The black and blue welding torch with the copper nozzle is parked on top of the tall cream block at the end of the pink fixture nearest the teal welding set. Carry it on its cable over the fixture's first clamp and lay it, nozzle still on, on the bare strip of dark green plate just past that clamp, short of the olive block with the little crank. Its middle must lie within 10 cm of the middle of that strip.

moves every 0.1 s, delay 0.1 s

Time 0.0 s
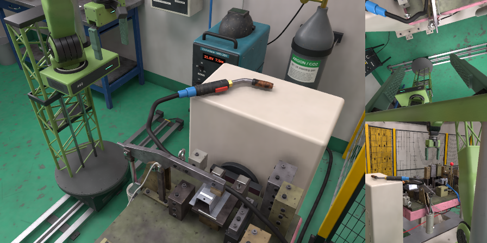C540 R449609463500600500446500416104e389509555

hold
R501500501
R503500503500499500500 B500500497
R506500504 B500500494
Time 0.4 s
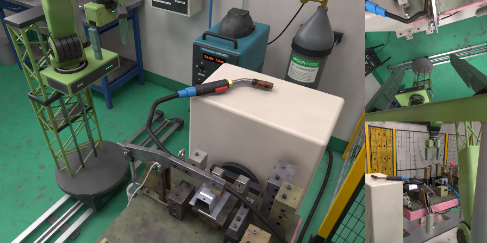C540 R449609463500600500446500416104e389509555

R509500506500498500500 B500500492
R511500508500498500500 B500500490
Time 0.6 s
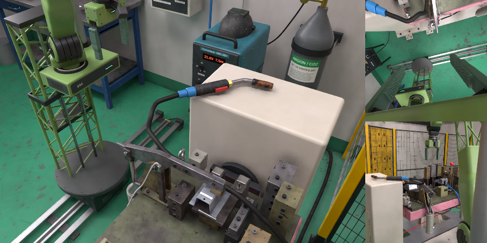C540 R449609463500600500446500416104e389509555

R513500510500498500500 B500500487
R515500511500497500500 B500500484
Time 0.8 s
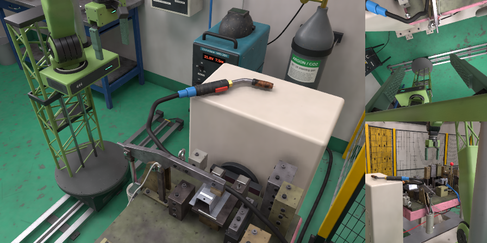C540 R450609464500600500446500416104e389509555

R518500513500496500500 B500500482
R519500514500496500500 B500500481
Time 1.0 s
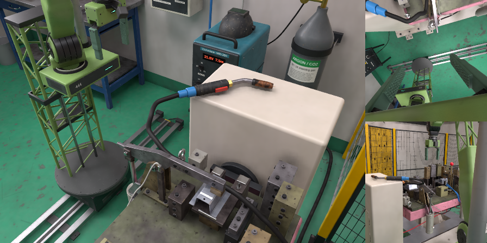C540 R450609463500600500446500416104e389509555

R520499515500496500500 B500500479
R521500516500496500500 B500500478
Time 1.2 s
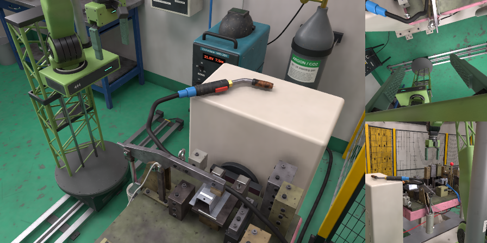C540 R450609463500600500446500416104e388509554

R523500517500495500500 B500500477
R523500518500495499500 B500500477
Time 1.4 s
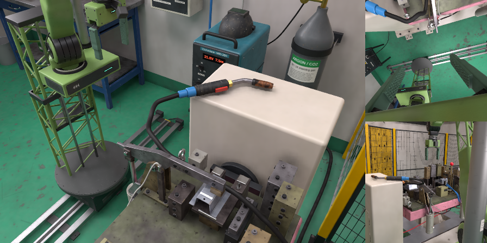C540 R449609463500600500446499416104e388509554

R524500517500495499500 B500500477
R523500517500495500500 B500500476
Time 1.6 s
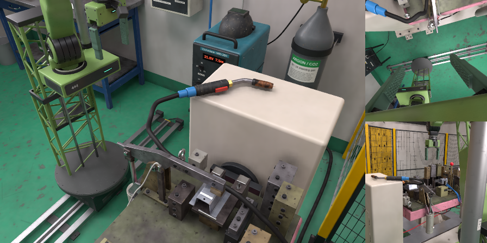C540 R450609463500600500446500416104e388509554

R523500517501496500500 B500500476
R522500517501496500500 B500500477
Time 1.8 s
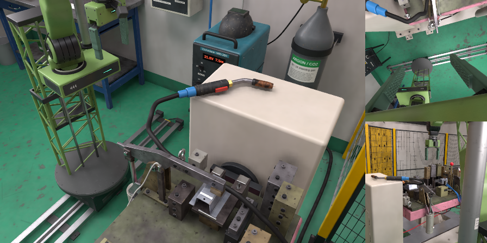C540 R450609463500600499446499416104e387509554

R521500516500496500500 B500500479
R520500515500496500500 B500500480
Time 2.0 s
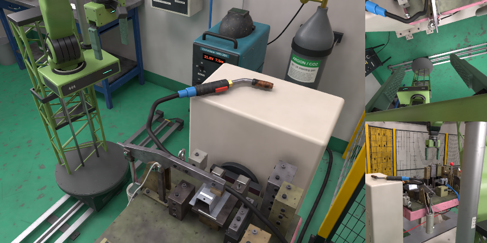C540 R449609463500600500446500416104e387509554

R518500513500496500500 B500500482
R516500512500497500500 B500500483
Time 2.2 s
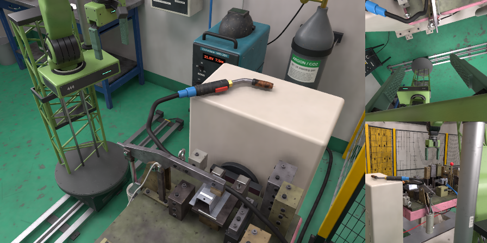C540 R449609463500600500446500416104e387509553

R515500511500497500500 B500500485
R512500509 B500500488
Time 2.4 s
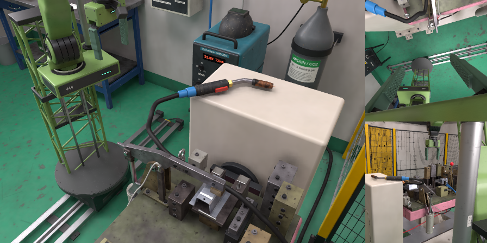C540 R449609463500600500446500416104e387509553

R509500506500498499500 B500500491
R507500505 B500500493
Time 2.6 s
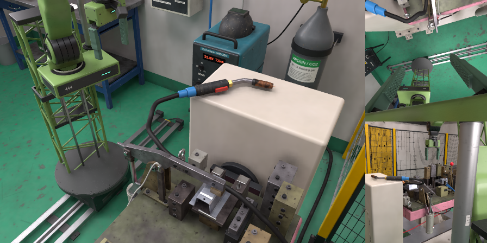C540 R449609463499600500446500416104e387509553

R505500504500499500500 B500500495
hold
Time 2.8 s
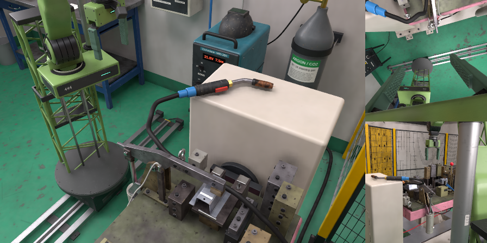C540 R449609463500600500446500416104e386509553

hold
hold
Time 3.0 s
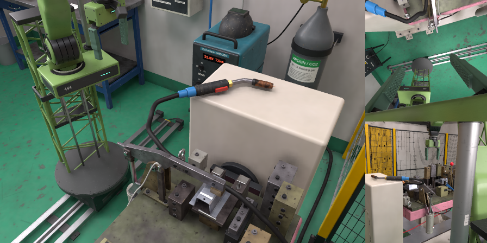C540 R449609463500600500446500416104e386509553

R510503502500498500500
R521506503500495500500
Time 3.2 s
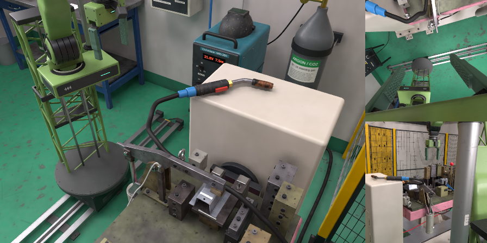C540 R449609463500600500446500416104e386509553

R531509504500491500500
R536511505500487500500
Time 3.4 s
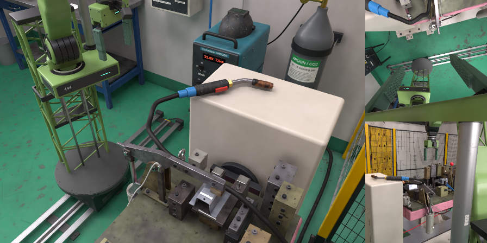C540 R453610464500600500449500414104e389510552

R539512506500484500500
R541512506500483500500
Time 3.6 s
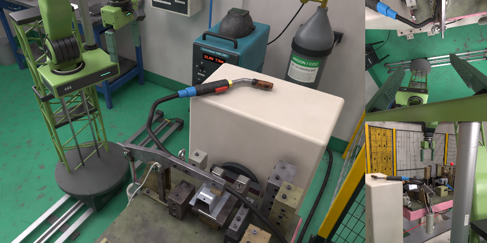C540 R461612465500600500457500410104e393511550

R539511506500483500500
R537511506500482499500
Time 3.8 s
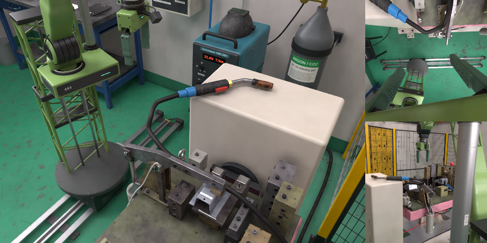C540 R470615466500600500469500405104e398513548

R536511505500482499500
R535510505500482500500
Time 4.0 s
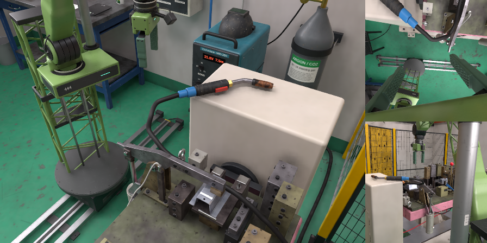C540 R478617467500600500482500402104e403515547

R536511505500482500500
R537512506500482500500
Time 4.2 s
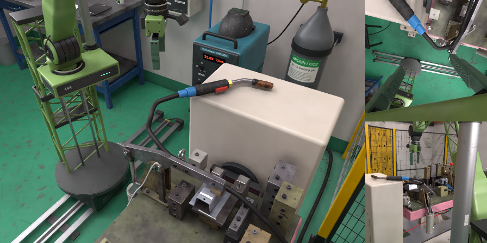C540 R485619468500600500495500400104e408517545

R537513506500483499500
R538515506500483499500
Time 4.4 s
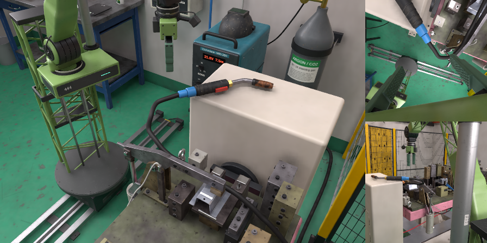C540 R493622470499600500508500400104e413519543

R536518505500485500500
R534520505500487500500
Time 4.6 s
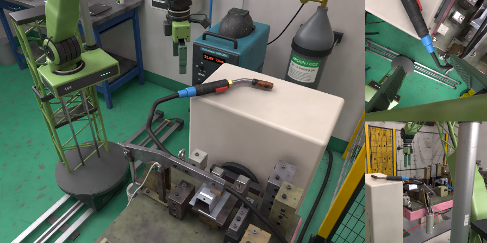C540 R501625471500600500521500402104e419522542

R529520504500490500500
R525519503500494499500
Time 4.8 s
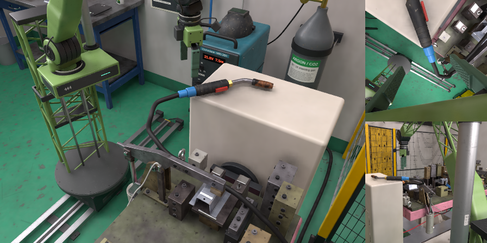C540 R509629472499600500531500405104e425525540

R520517503
R515514502500499500500
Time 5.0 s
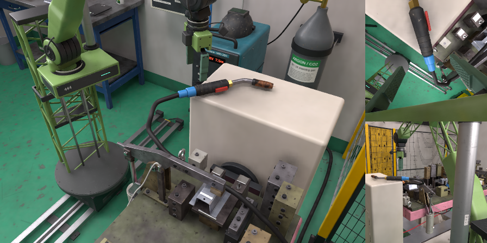C540 R514634473500600500536500407104e429528539

R508508502
hold
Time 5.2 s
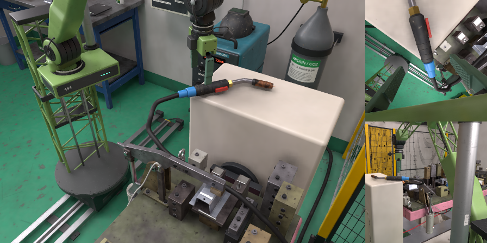C540 R517637473500600500536500407104e432530538

hold
hold
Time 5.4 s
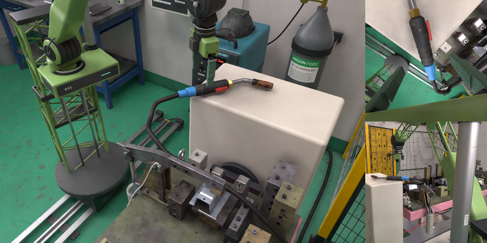C540 R518638473499600500536500407104e433530538

R501509500500500500460
R501517500
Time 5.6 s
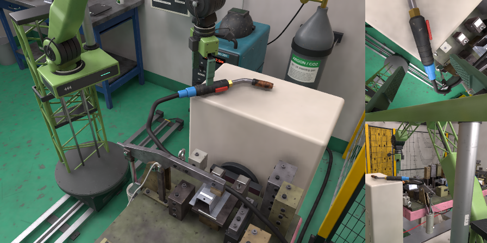C540 R518637473500600500536500407104e433530538

R502523500
R501525501
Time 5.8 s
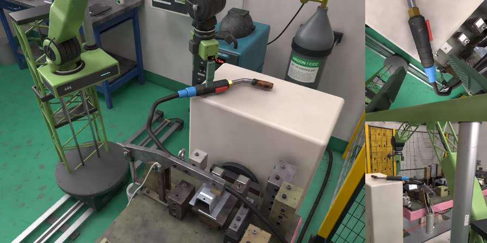C540 R518641473500600500536500407093e434531537

R501523501
R501521500
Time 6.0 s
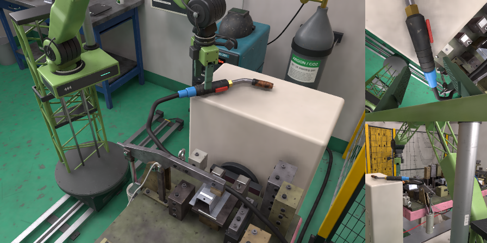C540 R519646473500600500536500407066e436533536

R501517500
R501513500
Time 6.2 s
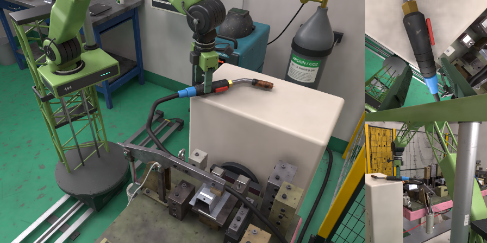C540 R519651474500600500536500407064e437534535

R501507501
hold
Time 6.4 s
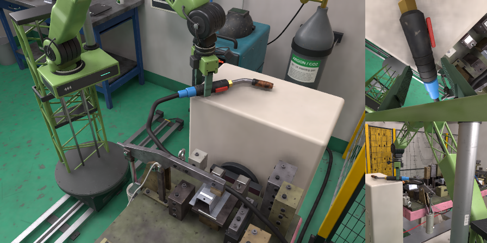C540 R519654473500600500536500407064e438535535

hold
R499500500500500500460
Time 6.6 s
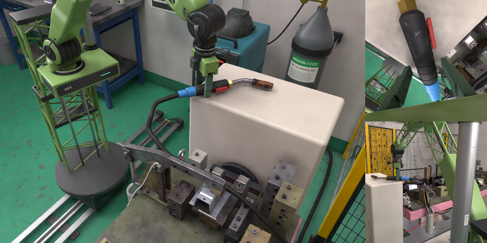C540 R519654474500600500536500407064e439535535

R500500499500500500460
R500500500500500500460
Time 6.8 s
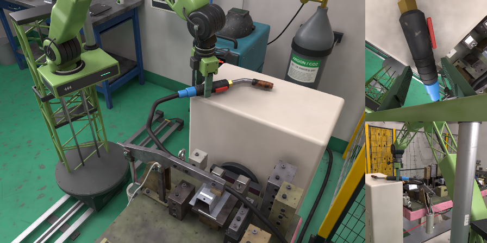C540 R519654474500600500536500407063e438535535

R500500500500500500460
R500500500500500500460
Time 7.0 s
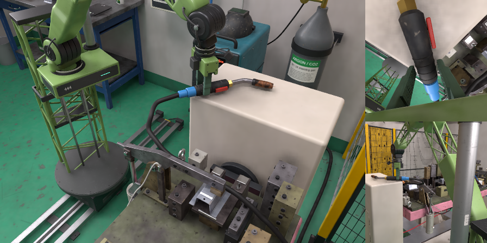C540 R519654474500600500536500407040e438535534

hold
hold
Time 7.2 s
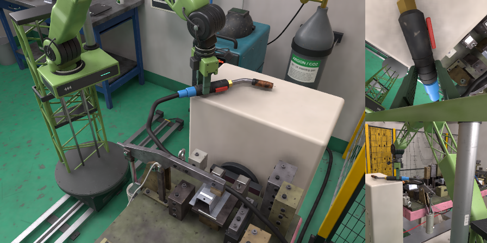C540 R519654474500600500536500407038e438535534

hold
R491500500500501500500
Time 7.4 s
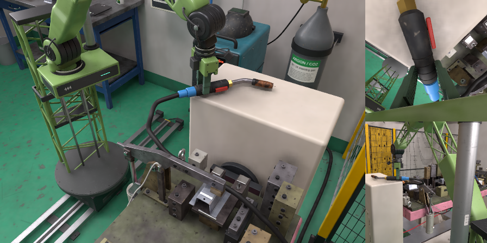C540 R519654474500600500536500407037e438535534

R481500500500502500500
R474500501
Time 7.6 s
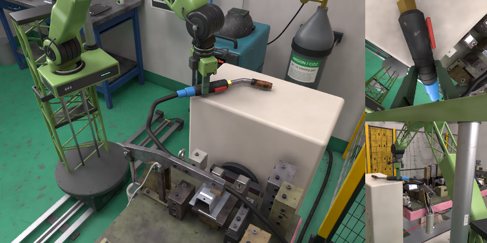C540 R517654474500600500536500407037e438534535

R474500501501503500500
R477500501501504500500
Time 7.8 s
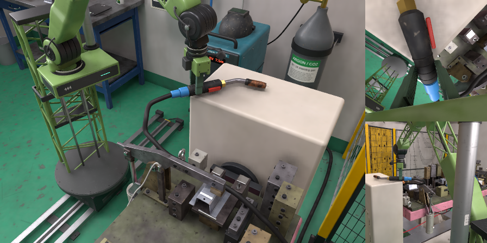C540 R512654474500600499536499407037e434532535

R480500501501505500514
R488500501500504500506
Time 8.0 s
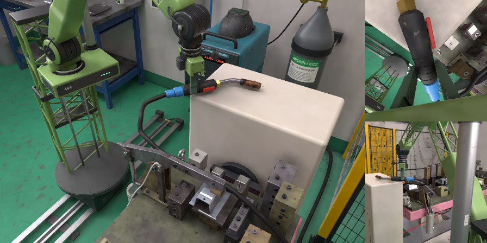C540 R508654474501600500535499406037e431530536

hold
hold
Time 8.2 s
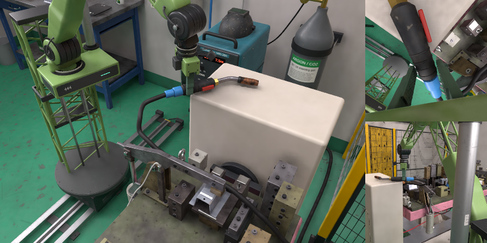C540 R505654474501600499533499406044e429529536

R500501500
R500508500
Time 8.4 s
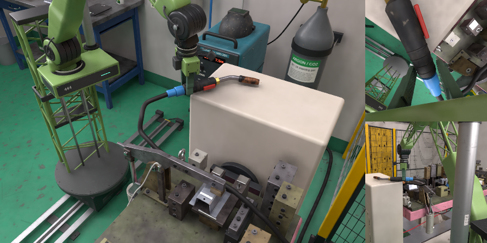C540 R505655474501600499532499405044e429529536

R500515500
R501521499
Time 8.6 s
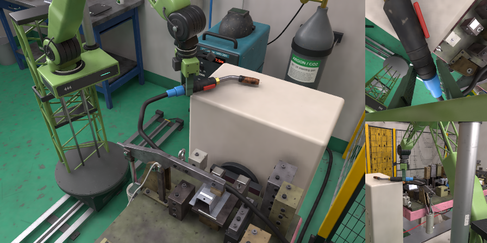C540 R505656474501600499532499405044e430530536

R500520500
R500517500
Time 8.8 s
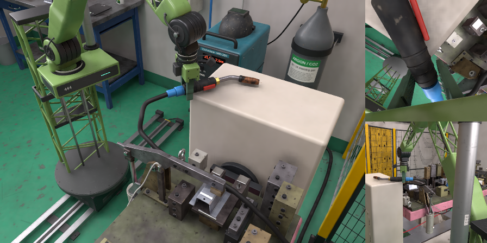C540 R505661474500600500532500405044e432531534

R500514500
R499508500
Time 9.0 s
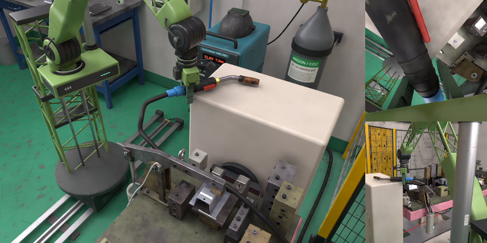C540 R506665474500600500532499405044e433532533

hold
hold
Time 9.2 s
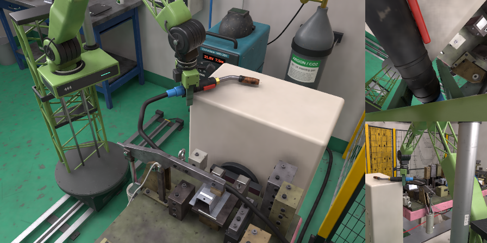C540 R505666474500600500532499405044e434533533

R500500500500500500460
R500500500501500501460
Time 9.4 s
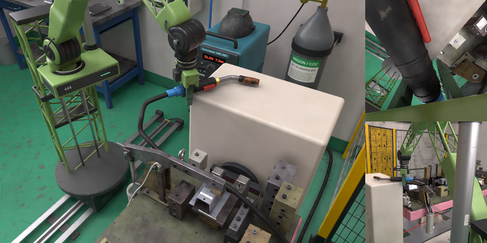C540 R505666474500600499532499405044e434533533

R500500500500500500460
R501500500500500500500
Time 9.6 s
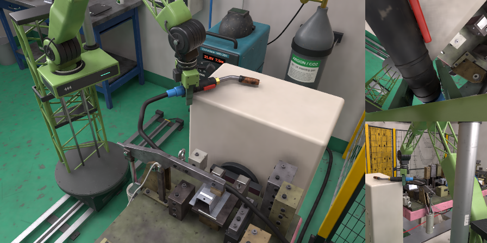C540 R505666474500600500532500405040e434533533

hold
hold
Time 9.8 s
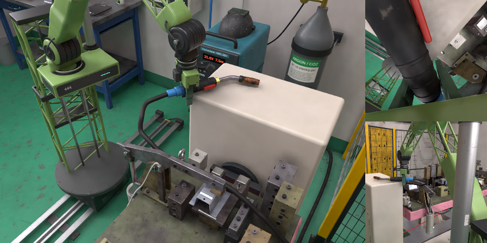C540 R505666474500600500533500405040e434533533

hold
R501489500
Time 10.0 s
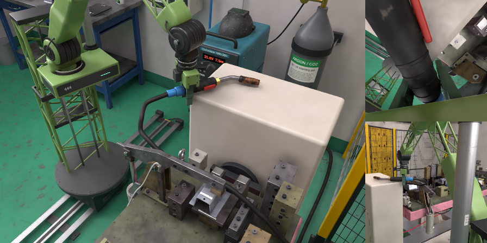C540 R505666474500600500533500405040e434533533

R501477500
R502464498
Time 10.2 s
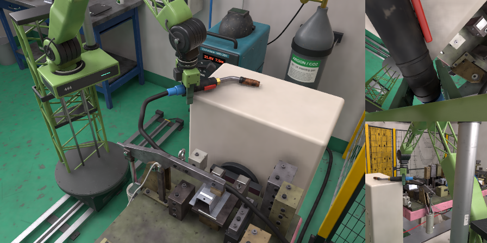C540 R506664474500600500533500406040e433533533

R503457495501502499500
R504454491503504499500
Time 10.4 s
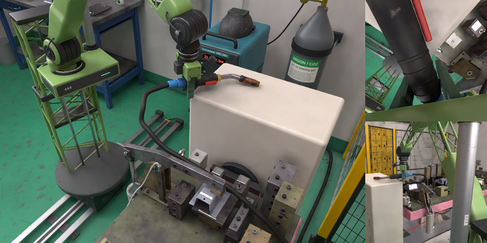C540 R506656473500600500534500406039e432531535

R503458488503505499500
R501473491
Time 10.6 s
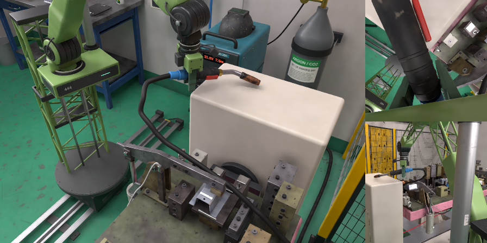C540 R507647471500600503533503406039e429530535

hold
hold
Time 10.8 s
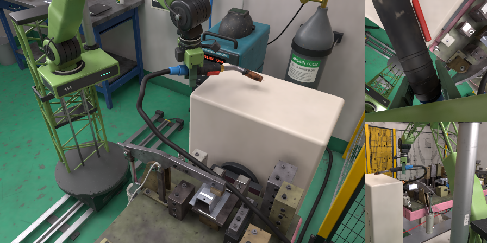C540 R508643469501600504532504405039e428529535

hold
R499496500
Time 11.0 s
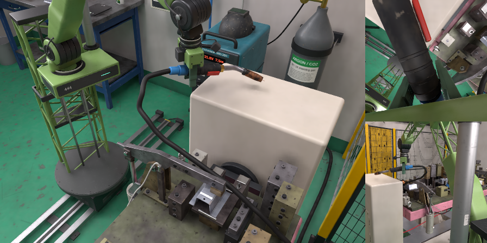C540 R508644469500600504532504405039e428529535

hold
R499494499500503499500
R501485490502506497500
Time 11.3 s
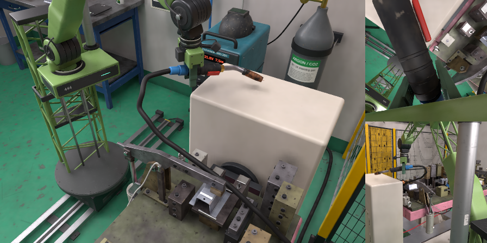C540 R508643469501600504532504405039e428529535

R504475480504509495500
R503470471507511492500
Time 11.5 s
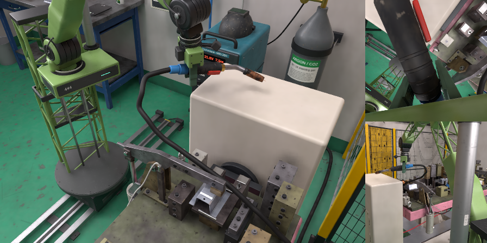C540 R509640467503600507529505404039e428530534

R501470467509513490500
R496474465509513489500
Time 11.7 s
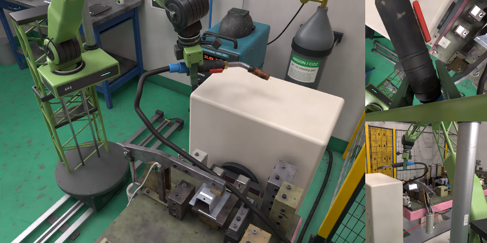C540 R510635461510599512523510403039e426531530

R494478465510513489500
R492481465510513489500
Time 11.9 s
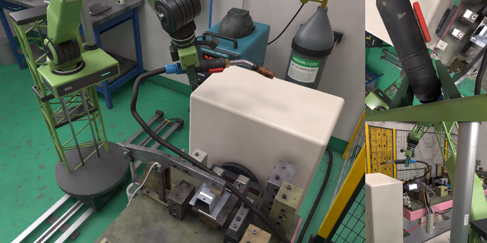C540 R509630453519596518516516403039e424532524

R491483463511512489500
R490485463511512490500
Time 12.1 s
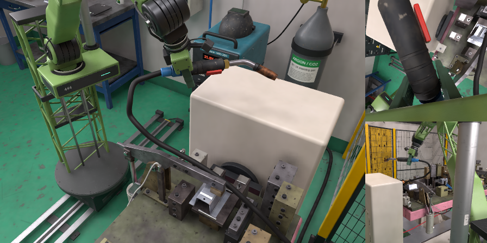C540 R508627446528593524510522403039e421534518

R490487464511512490500
R490490466511513490500
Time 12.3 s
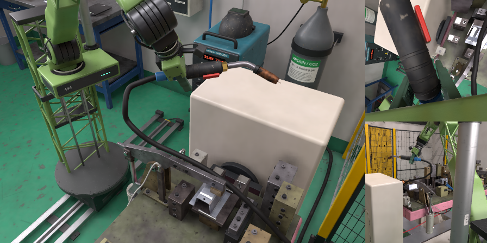C540 R506625438537588530505530405039e418536512

R490491468510513490500
R489492468510513491500
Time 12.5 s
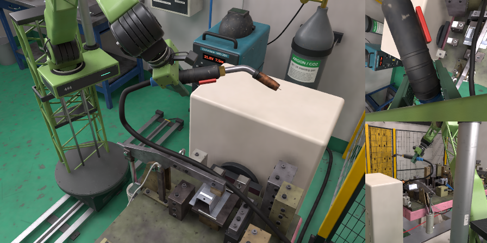C540 R505623432546582533499538407039e416539506

R488494468510514493500
R487497467510516494500
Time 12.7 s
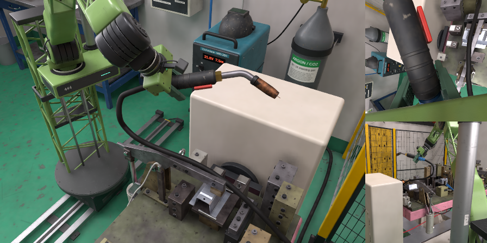C540 R503622425554577535494545411038e413541501

R486500468509516495500
R485503467508517497500
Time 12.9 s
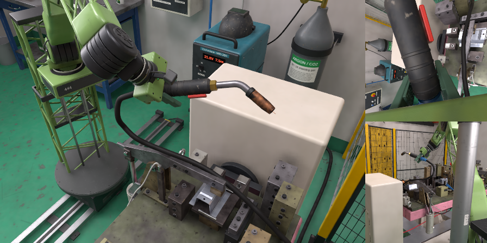C540 R501622419561571534486552416037e410544496

R484506465507517499500
R482510466508516501500
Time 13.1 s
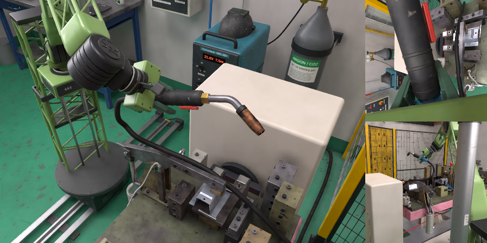C540 R498623412567568531478558421036e408546492

R480513468510515504500
R479517471511513507500
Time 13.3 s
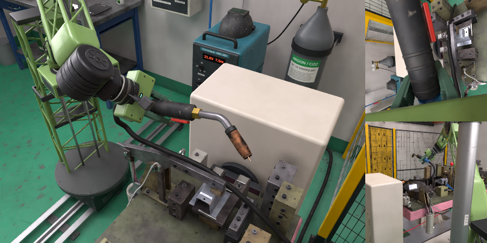C540 R495626405570566528469563429036e406548489

R479518475512510508500
R479520479512508510500
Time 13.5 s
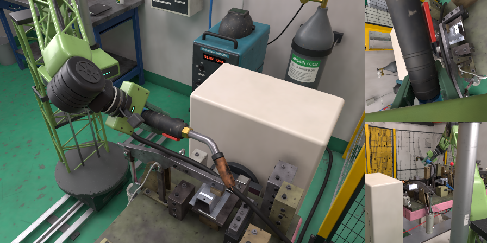C540 R491630399569567528460568438037e404551484

R480522482512508511500
R481526486512508511500
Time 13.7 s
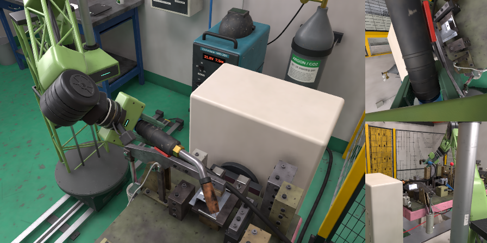C540 R487634395567568530451571449037e404555480

R483530488512507510505
R485537493512505510500
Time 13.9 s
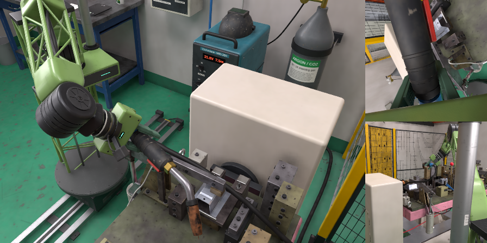C540 R484640392564569532443572460037e403560475

R487542496511503510500
R488544501510499511500
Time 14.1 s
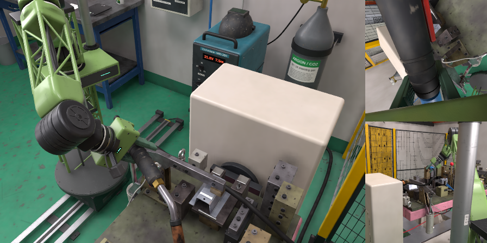C540 R481649391561570537437571469038e404565471

R490546503509495511500
R491543504507492511500
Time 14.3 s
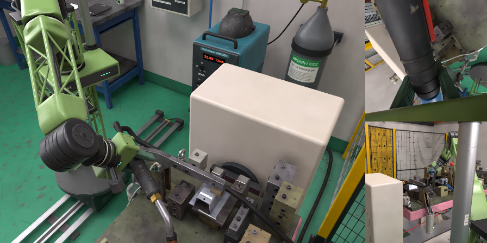C540 R479659392555571544432569474038e405571466

R492541504506489512506
R493536503506490513500
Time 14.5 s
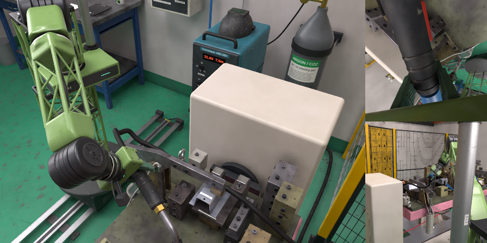C540 R478668393547572551428565474037e408578462

R494532500505491512505
R495526499502493511500
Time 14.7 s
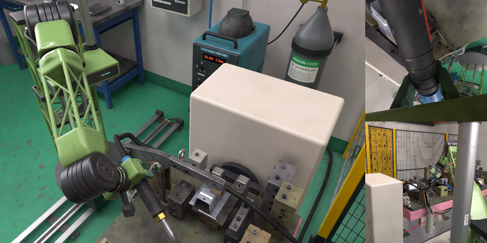C540 R476676393536573558424559473038e412587458

R496524499500495509500
R496523498497496507500
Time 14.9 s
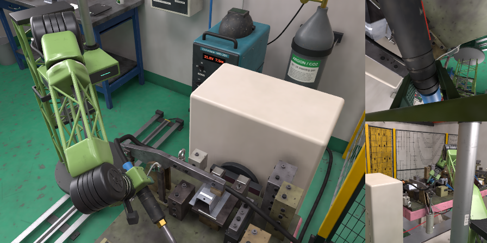C540 R475681393528574561421554471038e415594455

R496522496494496507500
R496520497491496506500
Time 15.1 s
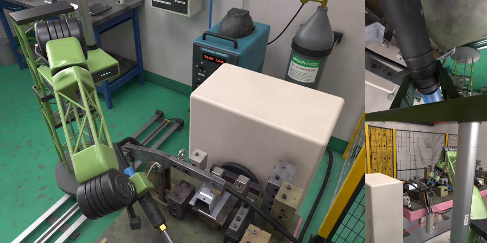C540 R475687392524576560419550468038e417597454

R498521498490496506500
R498523499489495506500
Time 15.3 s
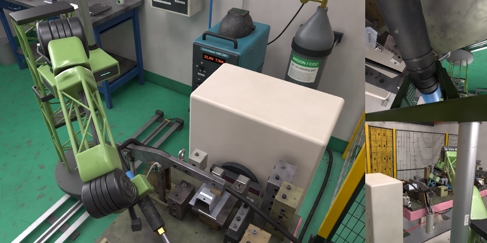C540 R474691392520581556419545463037e418597454

R497523499488496507500
R497528499489496507506
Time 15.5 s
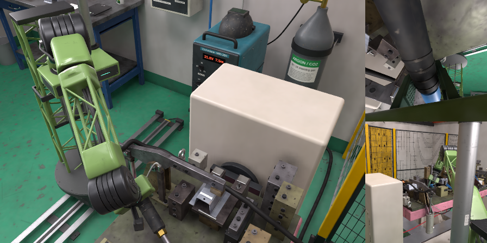C540 R473695391515585550419539457038e419595456

R497526499490495507504
R497524498490495507500
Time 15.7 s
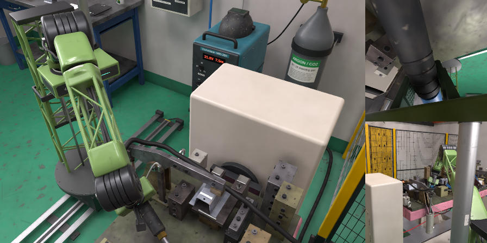C540 R472701391510589544419533452038e421594457

R497523498490496508500
R498525498491496507500
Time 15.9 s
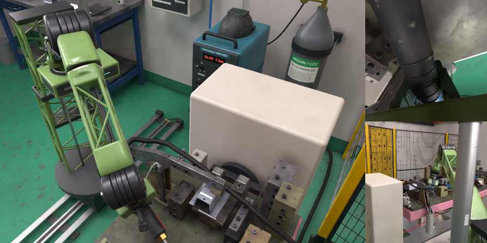C540 R471705391505592538419526447037e423594458

R499524497492496505507
R499518497492498505504
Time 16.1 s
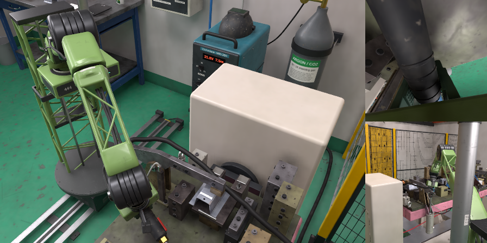C540 R471710390501594533420521444038e425594459

R501515497492498505500
R502509500495498503507
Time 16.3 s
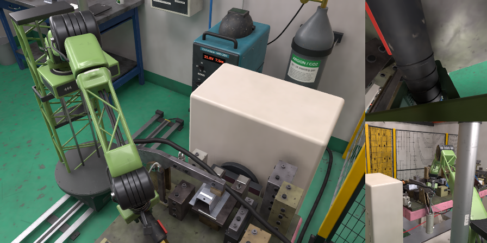C540 R471715389498596528420515442037e426595459

R501501500498499501505
hold
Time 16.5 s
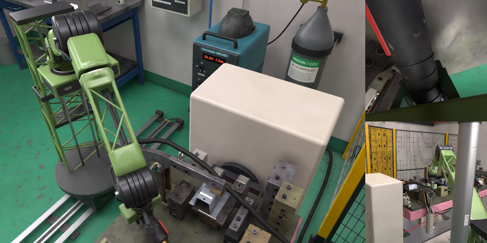C540 R471716389496596526421513441037e427595460

hold
hold
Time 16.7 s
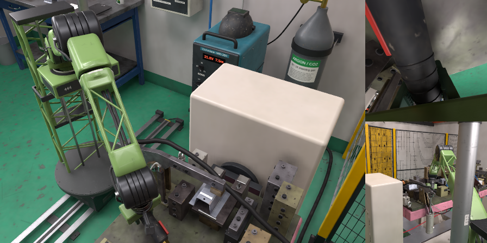C540 R471716389496596526421513441037e427595460

hold
R500498500500500500500
hold
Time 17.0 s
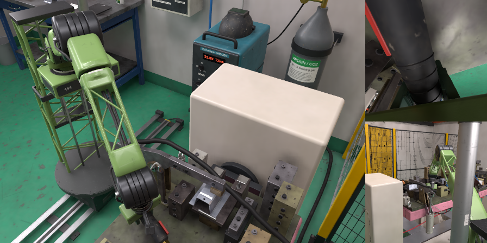C540 R471716389496596526421513441037e427595460

hold
hold
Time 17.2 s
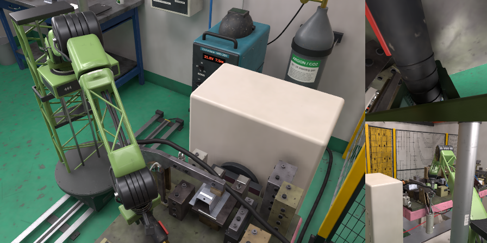C540 R471716389497596527421514441037e427595460

hold
hold
R500500501499500501527
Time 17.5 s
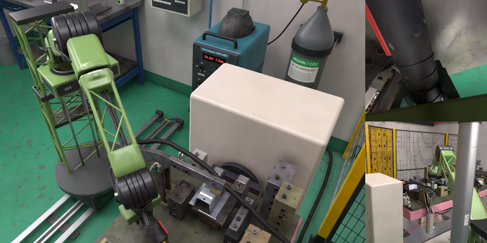C540 R471716389497596527421514441037e427595460

hold
hold
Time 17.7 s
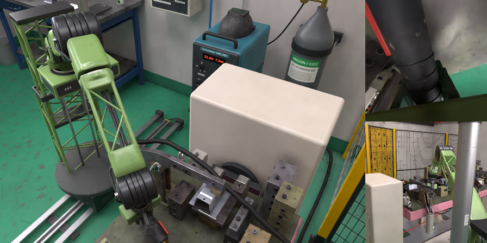C540 R471716389496596527421514441041e427595460

hold
hold
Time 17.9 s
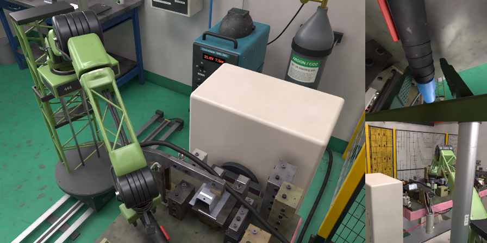C540 R471716389496596526421513440064e428595460

hold
R500496498499500500500
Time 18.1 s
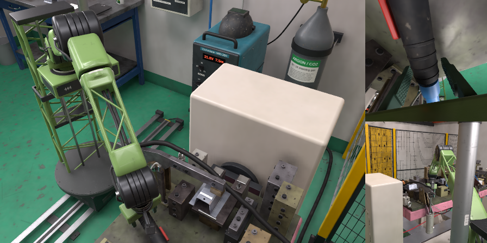C540 R471716389496596526421513440064e427595460

R501488496
R501478495499500500500
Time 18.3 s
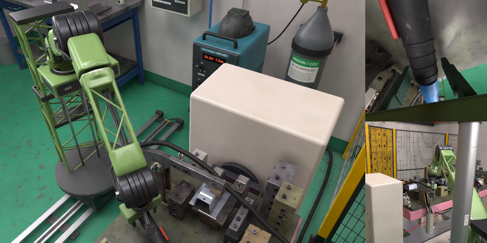C540 R471715389496597526421512440064e427595460

R501471493
R501465492
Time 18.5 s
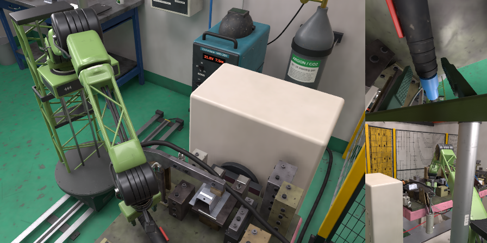C540 R471711388496597525421512440064e427593461

R501460492
R501458494
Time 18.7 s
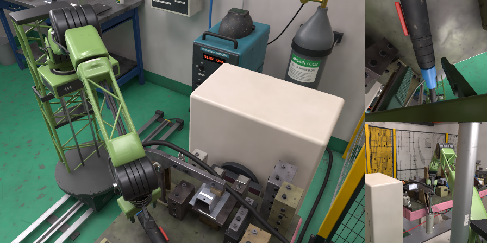C540 R471704386496597525421512440064e426591462

R501460496
R501465498
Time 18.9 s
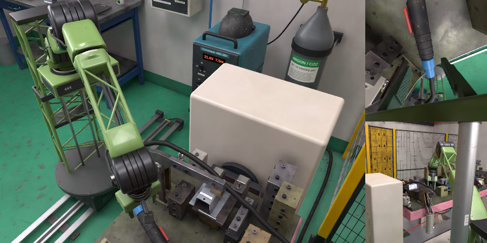C540 R472694384496597525421512440064e425588463

R500468500
R500471500
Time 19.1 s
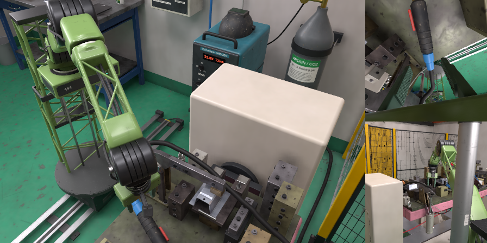C540 R472687384496597525421512440064e424585464

R500475500
R500483500
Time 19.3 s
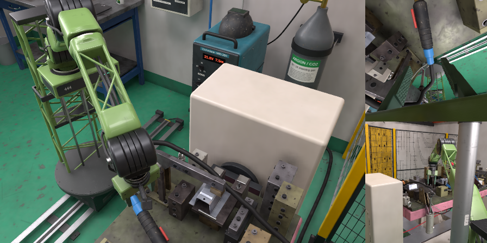C540 R472680384496597525421512440064e424583466

hold
hold
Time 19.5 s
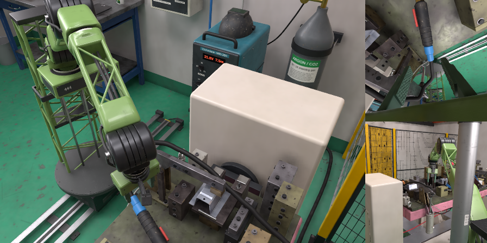C540 R472676384496597525421512440064e423581467

hold
hold
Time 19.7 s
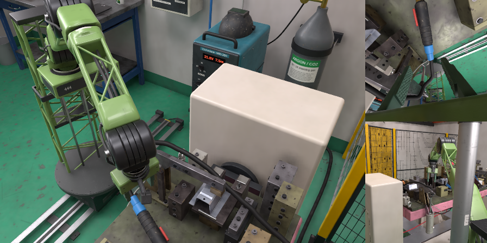C540 R472676384496597525421512440064e423581467

hold
hold
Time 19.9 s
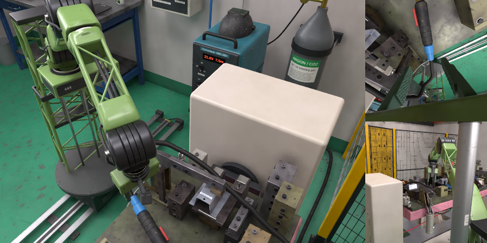C540 R472676384496597525421512440064e423581467

hold
hold
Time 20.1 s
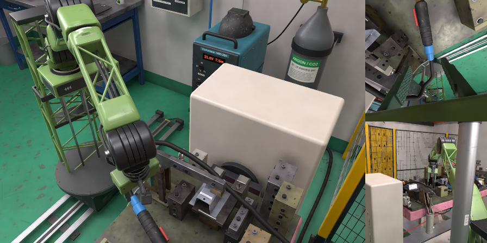C540 R472676384496597525421512440064e423581467

hold
hold
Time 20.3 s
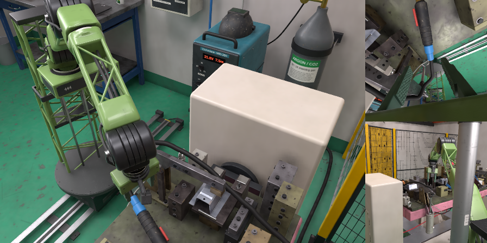C540 R472676384496597525421512440064e423581467

hold
hold
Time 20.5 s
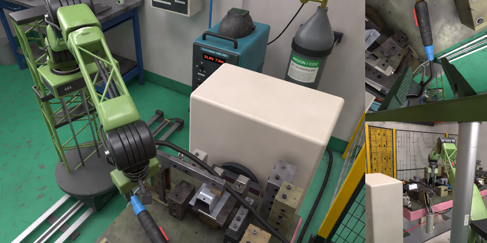C540 R472676384496597525421512440064e423581467

done
